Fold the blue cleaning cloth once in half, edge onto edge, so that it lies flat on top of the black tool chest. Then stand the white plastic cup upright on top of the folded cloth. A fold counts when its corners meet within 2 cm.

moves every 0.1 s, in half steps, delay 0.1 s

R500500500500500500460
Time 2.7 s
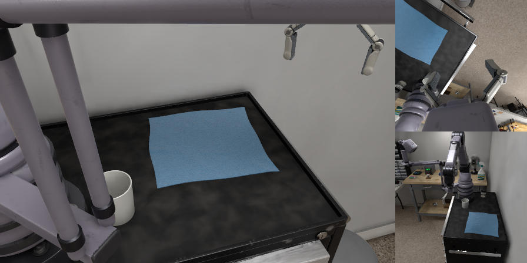C537 R545552356501600499587499451092

R498512506500500500460
R496534517502502501460
R492552526501502503460
R489564534500502500460
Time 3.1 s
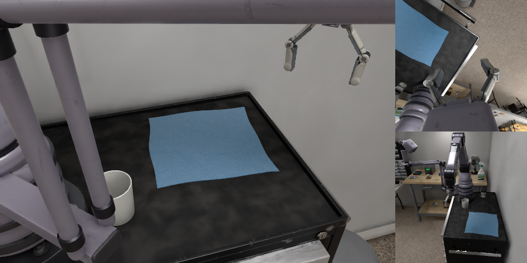C537 R545557358500600500587500450074

R489574538500504500460
R490580539500504500463
R489582538500504500500
R489582538500504500500
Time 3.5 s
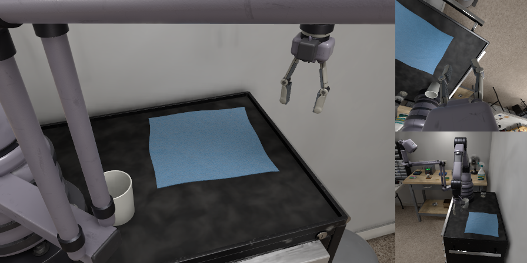C537 R543574366500600500586500448038

R490582537500504500500
R491584535
R492580530500502500500
R493572524500504500500
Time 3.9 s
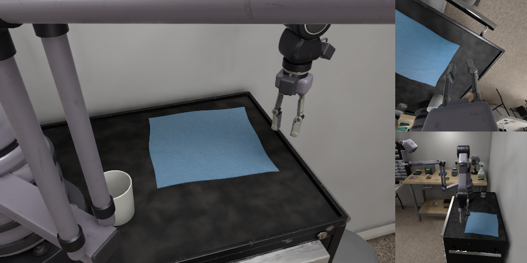C537 R540592374500600500584500446024

R496560517
R498548511
R498530506501502498500
R499512502
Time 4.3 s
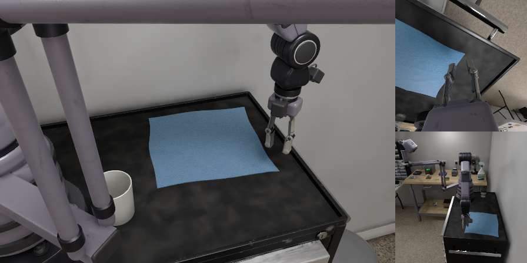C537 R540605378500600500583500445024

hold
hold
R499518497
R499538497
R498548499
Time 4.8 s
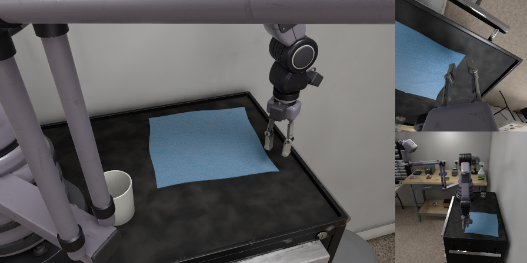C537 R539607378500600500583500444024

R498550499
R498544499
R500532500
R500516500
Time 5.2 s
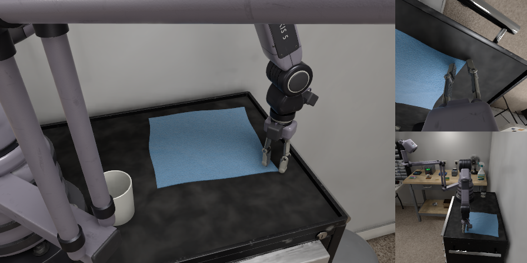C537 R539617378500600500583500444024

R498516499499500502490
R498516499499500502490
R498516499498500499490
R498516499498500499490
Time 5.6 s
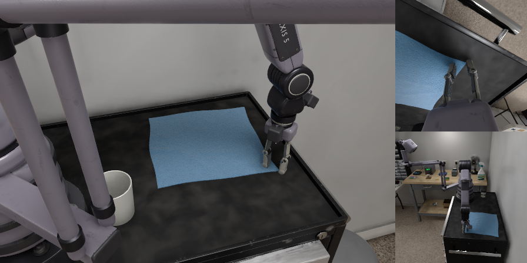C537 R540618378499600500583501444020

R497516498498500499492
R498516496498500499494
hold
R497516498499500502495
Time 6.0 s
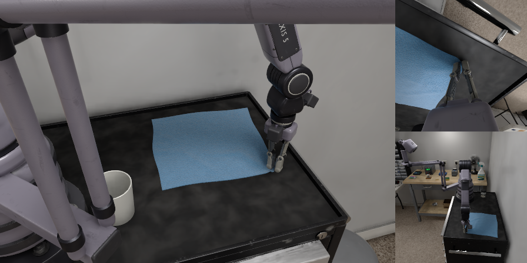C537 R540618378500600500583500444003

hold
hold
hold
hold
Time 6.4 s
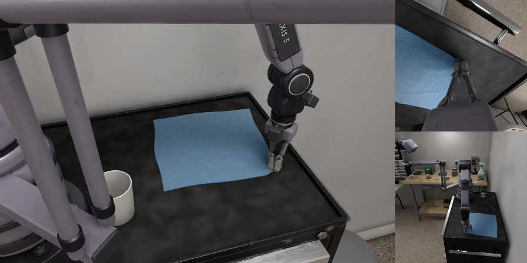C537 R540618378500600500583500444000

R497514498
R495502497
R492488497500498500500
R488468497500490500500
R482450495500482500500
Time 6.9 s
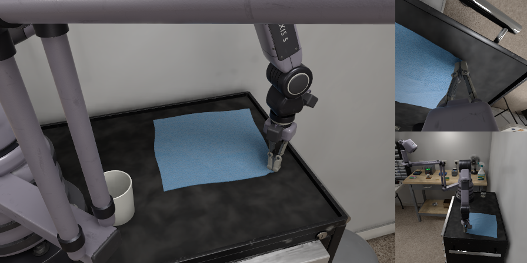C537 R539617377500600500583500445000

R472442491500474500500
R472450491500476500500
R485474497
hold
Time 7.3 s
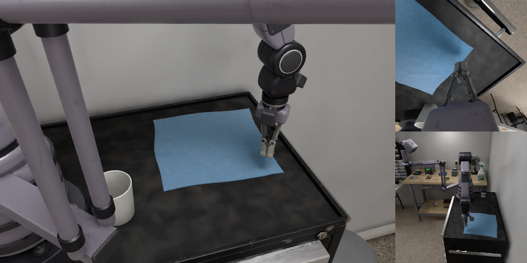C537 R534606376500600500591500459000

hold
R512502501500506500524
R524504500500514500500
R530506498500518500500
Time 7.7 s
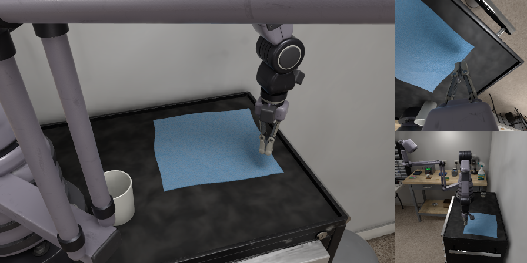C537 R534605376500600500591500458000

R533506498500518500500
R529504500500514500500
R522504500500512500500
R513502499
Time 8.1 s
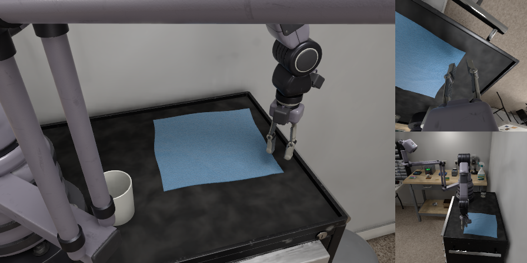C537 R541606376500600500585500447024

hold
hold
R499518502
R501536503
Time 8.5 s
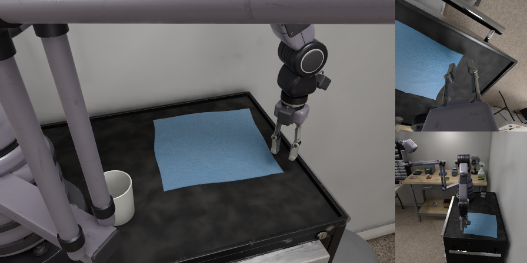C537 R542606376500600500583500445024

R499548502
R499550502
R500542500
R500530500
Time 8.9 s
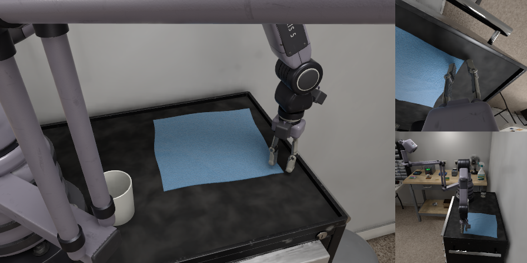C537 R542616376500600500583500445024

R500518500
R498518499498502499475
hold
R498518499498500499500
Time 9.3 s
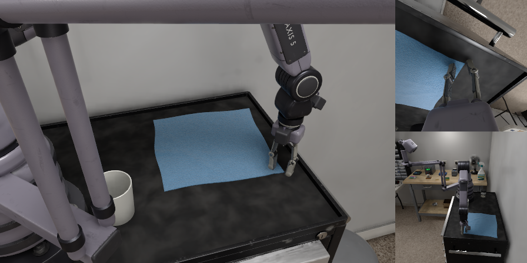C537 R543618376500600501583501444025

hold
hold
hold
hold
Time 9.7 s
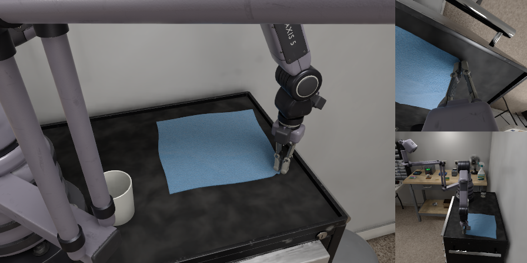C537 R543618376500600501583501445001

hold
R495512497
R495500497
R489482495499496502500
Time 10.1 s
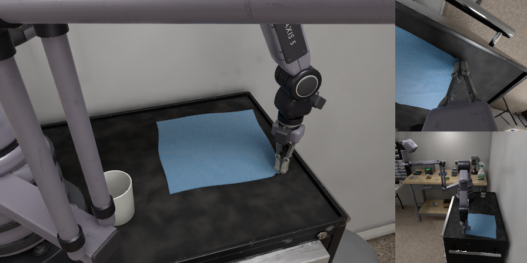C537 R543617376500600501583500444000

R484460494500486500500
R478446493500478500500
R468438490500472500500
R459436489500468500500
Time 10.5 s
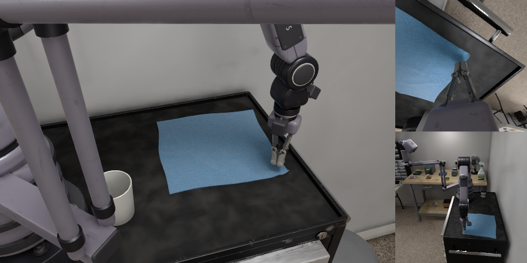C537 R539610375500600500588500452000

R455438489500466500500
R448446487500466500500
R441454487500468500500
R437462486499468502500
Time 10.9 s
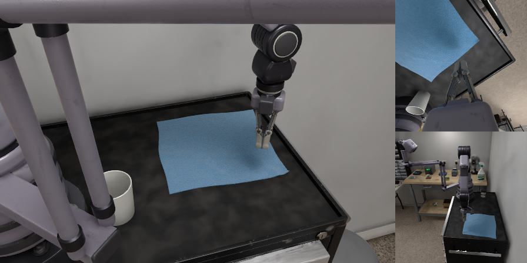C537 R529597372500600501597500476000

R435470485499470502500
R440480486500474500500
R447488489500478500500
R466494494500484500500
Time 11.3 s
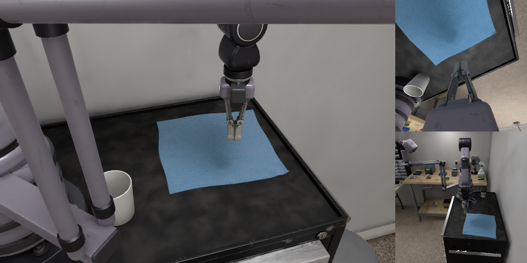C537 R515590369500600500600500498000

R485498497
hold
hold
hold
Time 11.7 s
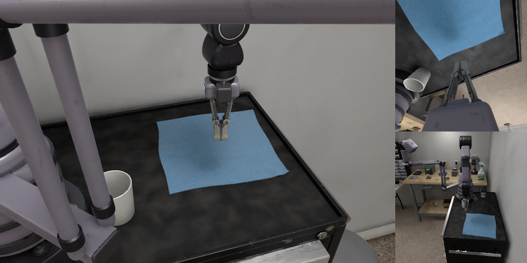C537 R511589368500600500600500506000

R519506503500510500524
R539510507500518500500
R552516508500526500500
R563520511500530500500
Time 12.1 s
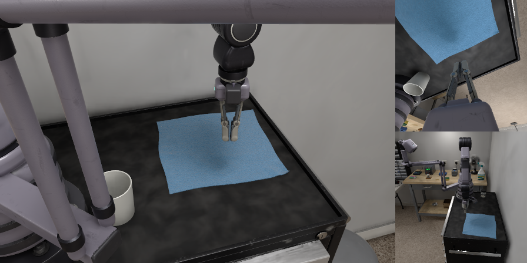C537 R516591369500600500600500496005

R567524511500532500500
R570526511500534500500
R569530512500536500500
R564534512500536500500
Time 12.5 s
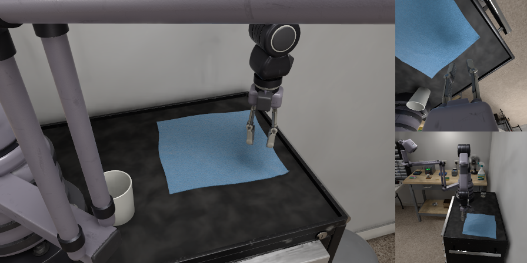C537 R531596372500600500596500471024

R557538509500532500500
R549538506500528500500
R537534506500522500500
R524528504498516499500
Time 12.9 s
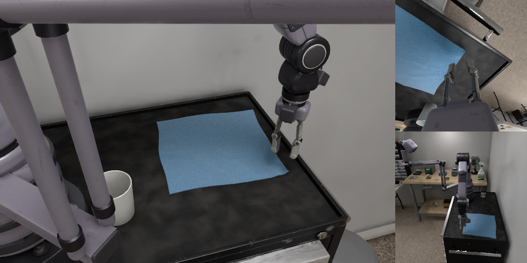C537 R543604374499600500586501449024

R511516502499510497500
hold
hold
hold
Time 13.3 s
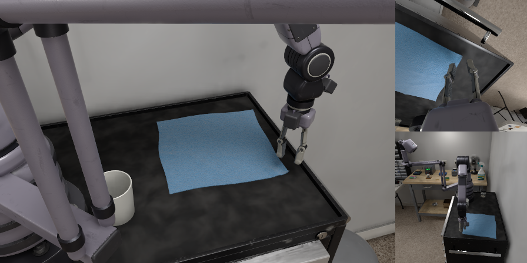C537 R545607374500600500583500444024

R499516502
R499532502
R499540502
R497542501
R497538501
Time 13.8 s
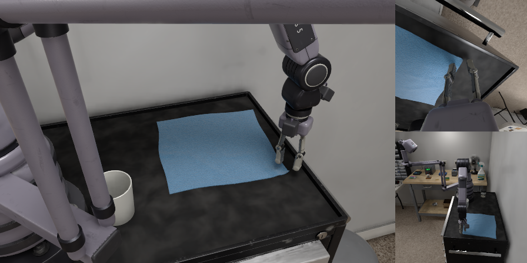C537 R545613375501600500583499444024

R500526500
R500514500
R498514499500500500488
hold
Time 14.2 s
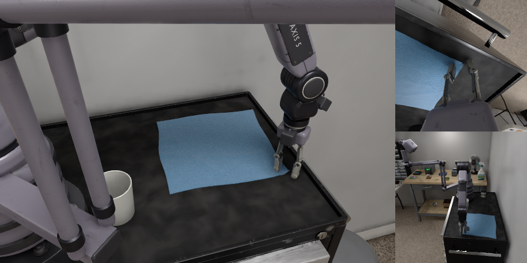C537 R545618375500600500583500444024

hold
hold
hold
hold
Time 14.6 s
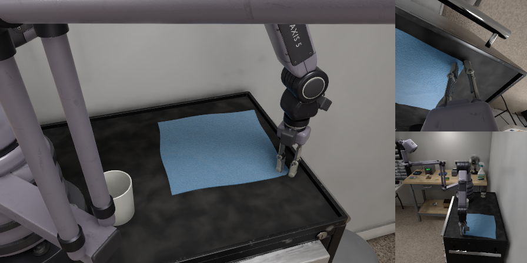C537 R545617375500600501583500445013

R499514497498500499493
R499514497498500499493
R497514498497500501494
R497514498
R498514496498500499495
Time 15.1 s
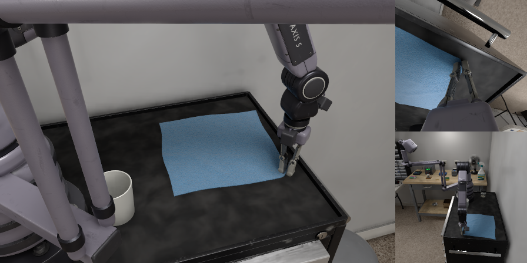C537 R545617375500600500583500444004

hold
hold
hold
hold
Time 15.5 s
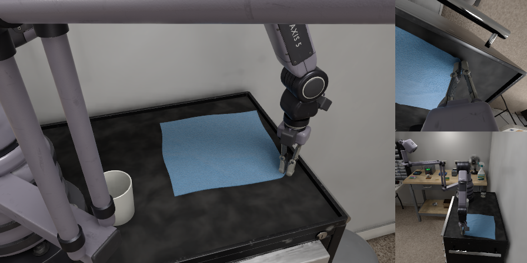C537 R545618375500600500583500444002

hold
R497508498
R495496497
R492484497
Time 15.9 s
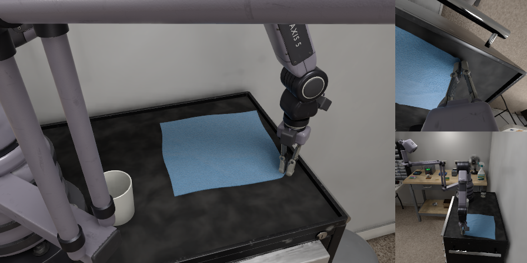C537 R545617375500600500583500444002

R492472497
R492476497
R497488498
hold
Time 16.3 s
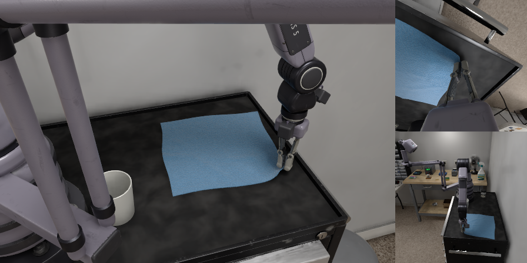C537 R543613374501600500583499444002

hold
hold
R492484497500492500500
R483466496500484500500
R476454493500476500500
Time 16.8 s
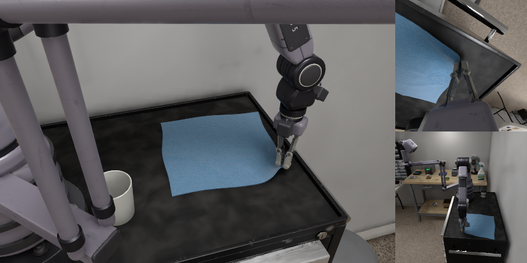C537 R542610374500600500585499448002

R467448492500470500500
R459446489500468500500
R453448488499468502500
R446454488499468502500
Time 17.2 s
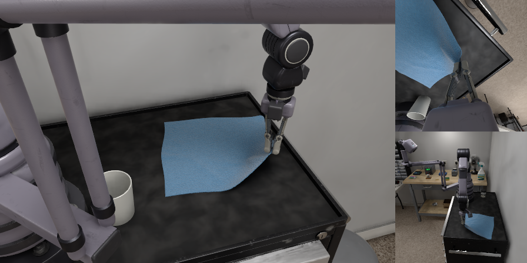C537 R534599372501600500595499468002

R441460487502466501500
R438470485502466501500
R438478485500470500500
R445484489500474500500
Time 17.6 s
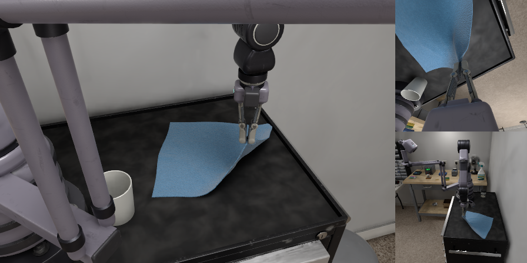C537 R521591368500600500600500493002

R455490492499478502500
R474496495499488502500
R493498500500496500500
hold
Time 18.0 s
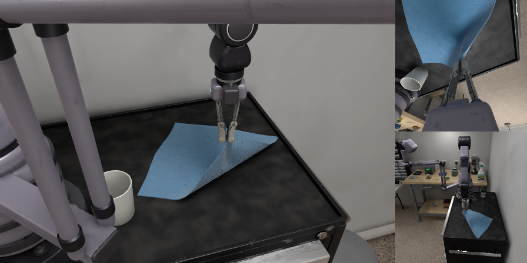C537 R513590367500600500600500505002

hold
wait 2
R492490509500498500500
R479480520500496500500
R468476529500496500500
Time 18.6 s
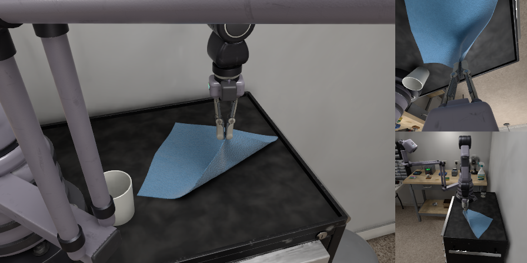C537 R512588368500600500600500506002

R461478534500494500500
R453486534500494500500
R448496530500494500500
R448510523500494500500
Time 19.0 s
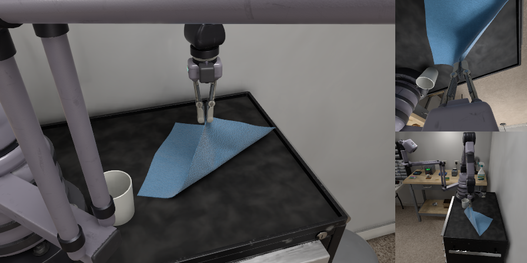C537 R502584376500600500599500510002

R453520516500494500500
R462526510
R472526505500496500500
R484516502
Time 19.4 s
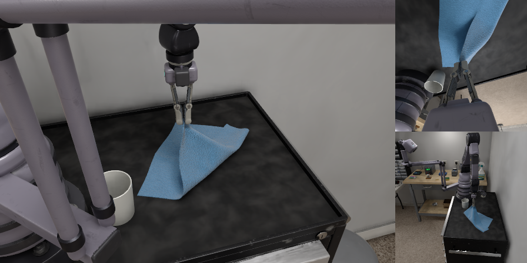C537 R493589379500600500599500514002

hold
hold
hold
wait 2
R486510500500490500500
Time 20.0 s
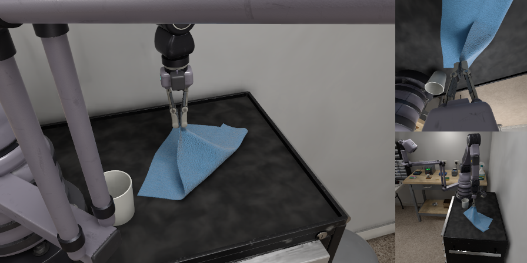C537 R492590379500600500599500515002

R469522499500478500500
R460530499500470500500
R458534498502466501500
R457536495499464502500
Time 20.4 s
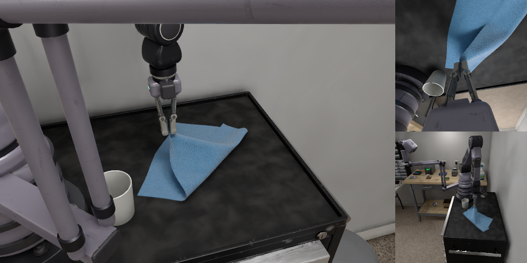C537 R485595379500600500595500532002

R458536494498466503500
R466534489496468507500
R476532482493472510500
R484528470492482512500
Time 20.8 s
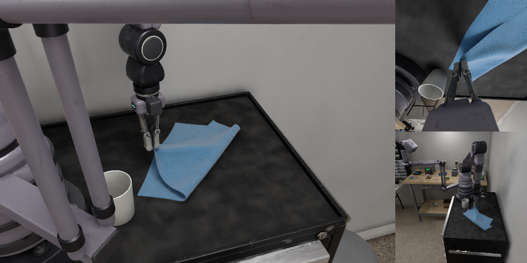C537 R477603377496600497584505555002

R491522460494492513500
R498520453495498511500
R503522452496500509500
R506520458498500506500
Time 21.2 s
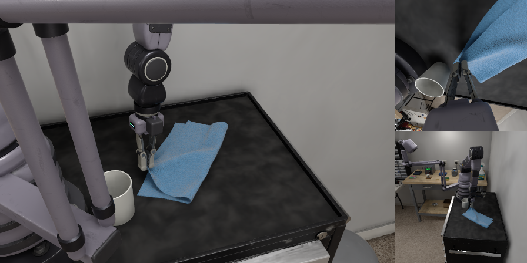C537 R475608368488599492580514559002

R508518467501500503500
R505510482
hold
hold
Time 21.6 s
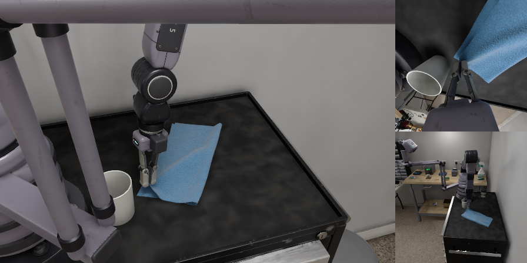C537 R477611362486599493579516559002

hold
R498510499501500498500
R495520497
R495522497501500498500
R497520498501500498512
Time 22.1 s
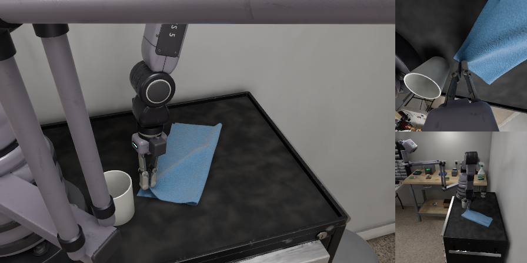C537 R476613362487599493579515559002

hold
R500504500
hold
R500498500
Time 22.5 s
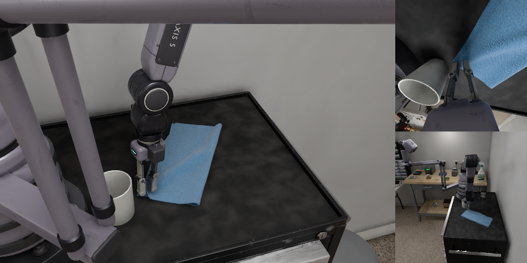C537 R476616361487599494580514559013

R500486500499500502500
R500472500498498506500
R502464501500492507500
R502460501500484507500
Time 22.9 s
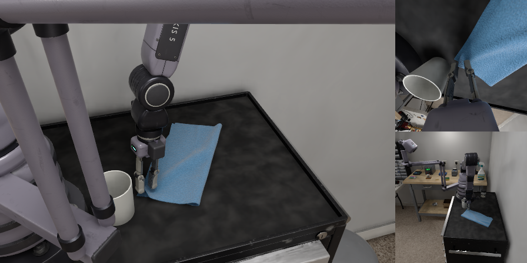C537 R476613361486599493579516559014

R502456501502476508500
R503454502502470508500
R504456501503470507500
R506460502506472506500
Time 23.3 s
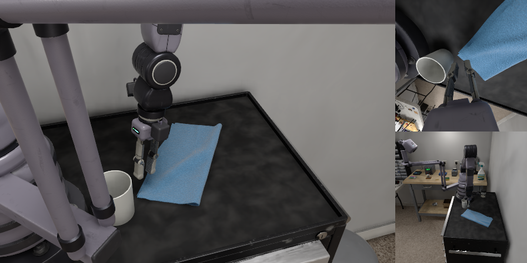C537 R476603362481598491567520572014

R503466502504476505500
R503476502502482504500
R502488501502490501500
hold
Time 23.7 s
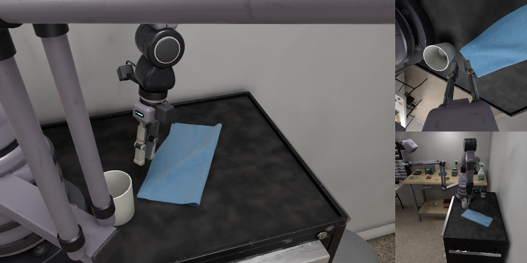C537 R477596362480597489552520583014

hold
R500500500
R500500500500504500540
R500500500494526498540
R500500500489554495540
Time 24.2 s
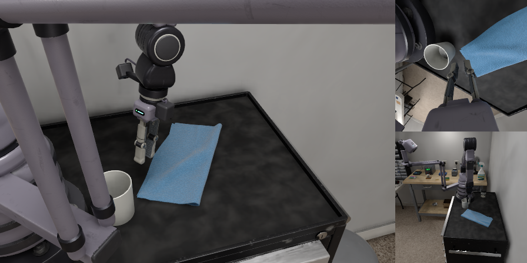C537 R477596362480597490551519584014

R500500500484578492540
R500500500478596490540
R500500500476602489540
R500500500478604490540
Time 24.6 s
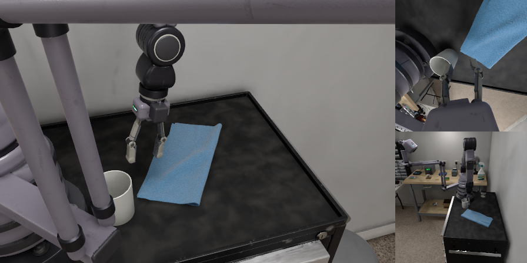C537 R477596362479597490588523541043

R500500500479606488540
R500500500477604487500
R500500500478602490500
R498500499478594493500
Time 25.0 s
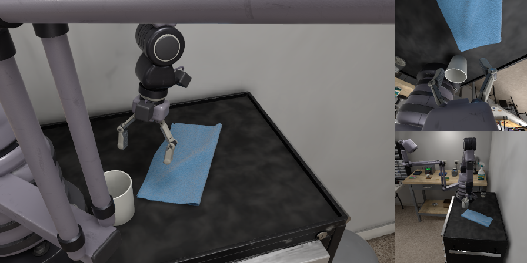C537 R477596362480597490591515462078

R492498490481566499500
R482496481486538507500
R477498477488526514500
R477498477487522515500
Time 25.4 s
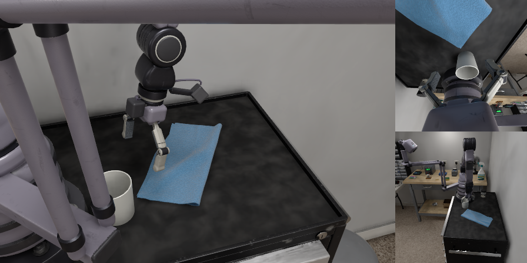C537 R475595360475596488560506420092

R477498477488522514500
R475500476488522514500
R477502477488520514500
R478502478488518514500
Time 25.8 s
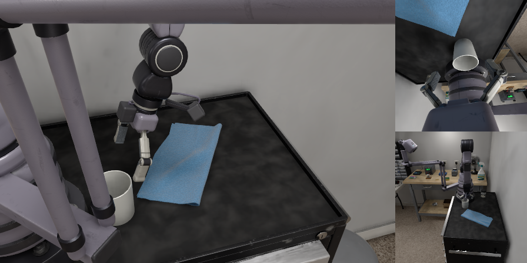C537 R470595355462591485545504411092

R482502481489518512500
R486502486492514509500
R493500493
R497500498499502502500
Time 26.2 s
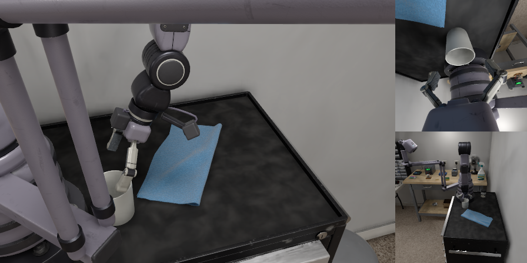C537 R466595350452586483533500406092

R500500500
hold
R500502500
R495516497
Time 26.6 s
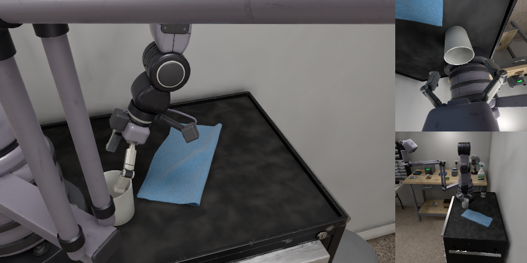C537 R466595350451586483532500405092

R491532496
R488542497
R488546497501500498500
R492538497
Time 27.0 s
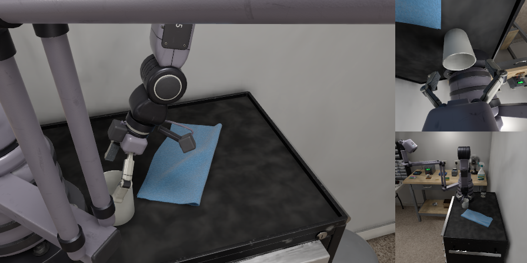C537 R464602349451586483532500405092

R497526498501500496500
R498514499
hold
hold
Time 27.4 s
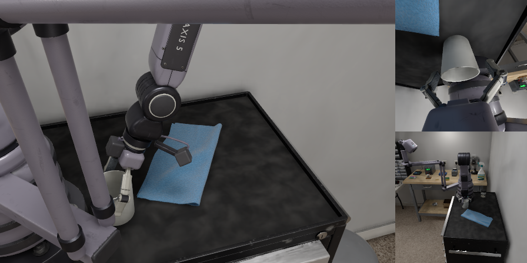C537 R463608349453587484532500405092

R500500500500500500468
hold
hold
hold
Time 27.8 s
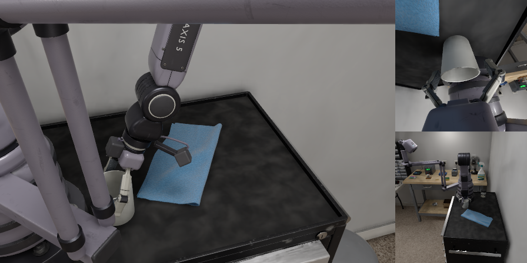C537 R463608349453587484532500405085

hold
hold
hold
hold
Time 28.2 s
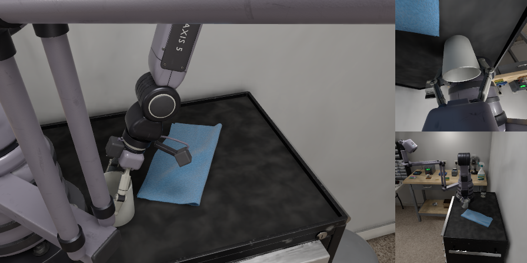C537 R463608349453587484532500405068

R502498501500500500490
R507488504
R515478510
R524472521498496499500
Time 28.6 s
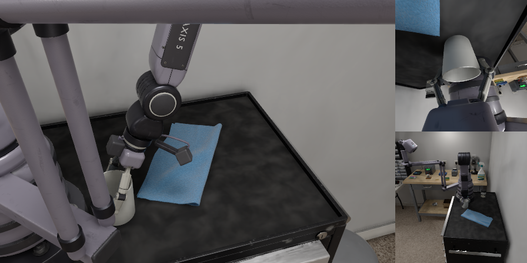C537 R463607349453587484532500405068

R534470532497490501500
R543472548497486501500
R548476558498484499500
R550482565500482500500
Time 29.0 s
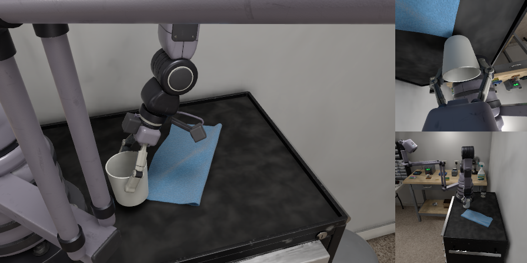C537 R471600357455587479538498408068

R552486569500482500500
R551494571500484500500
R550500569502484501500
R546506564503484502500
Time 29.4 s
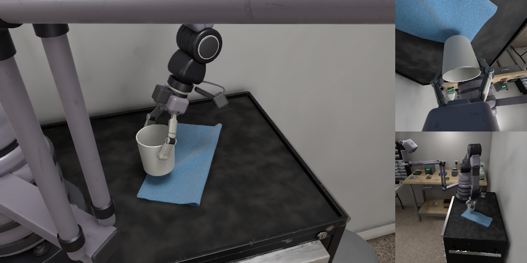C537 R482597372458587473550497414068

R539510557503486502500
R529516543503490499500
R522520529503492499500
R512514515
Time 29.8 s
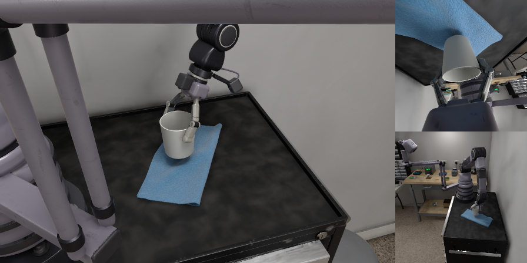C537 R490599384460587470559499419068

hold
hold
hold
R500514500
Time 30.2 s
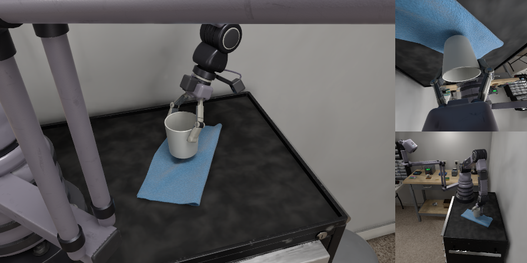C537 R492601386461587470560500420068

R500528500
R500530500
R500524500
R500512500
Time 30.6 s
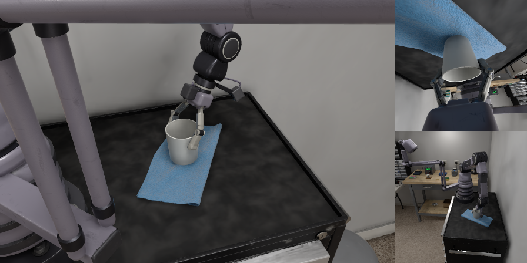C537 R492606386461587470560500420068

R500504500
hold
hold
R500500500500500500524
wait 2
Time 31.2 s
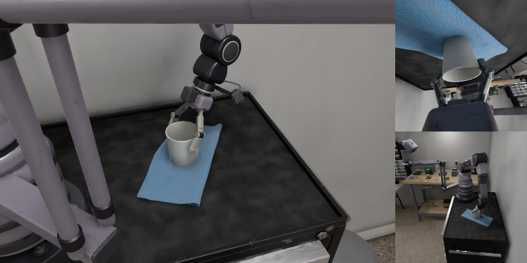C537 R492607386461587470560500420068

hold
hold
hold
R500498500
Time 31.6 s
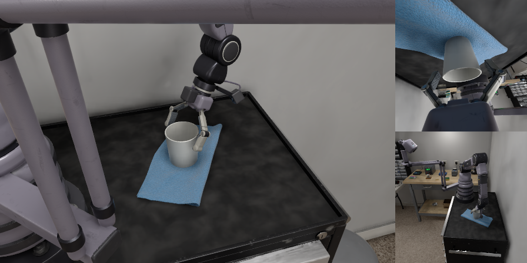C537 R492607386461587470560500420092

R500480500
R500460500
R503440502
R505428503
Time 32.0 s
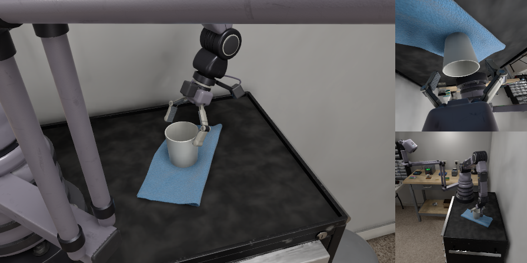C537 R492603386461587470560500420092

R507422504
R508424506
R507436507
R507454507
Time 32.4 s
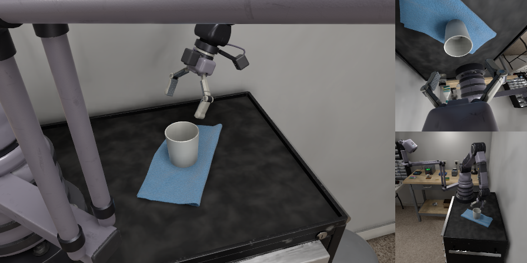C537 R493586387461587470560500420092

R505474503
hold
hold
hold
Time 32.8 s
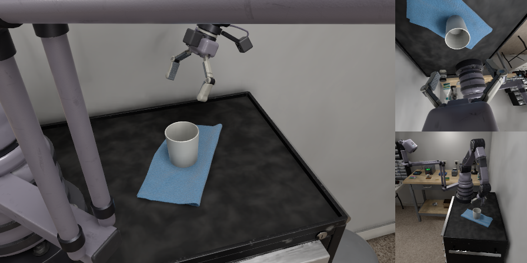C537 R494579388461587470560500420092

hold
hold
hold
hold
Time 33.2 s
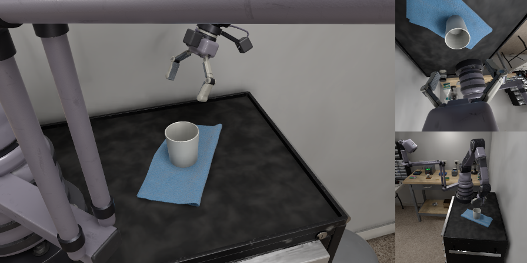C537 R494580388461587470560500420092

hold
hold
hold
hold
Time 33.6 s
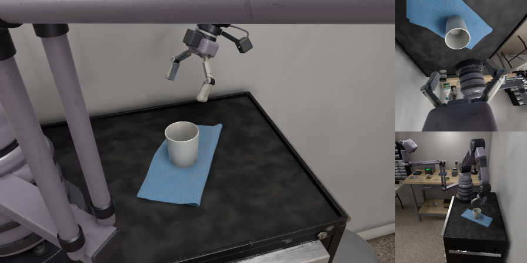C537 R494580388461587470560500420092

done
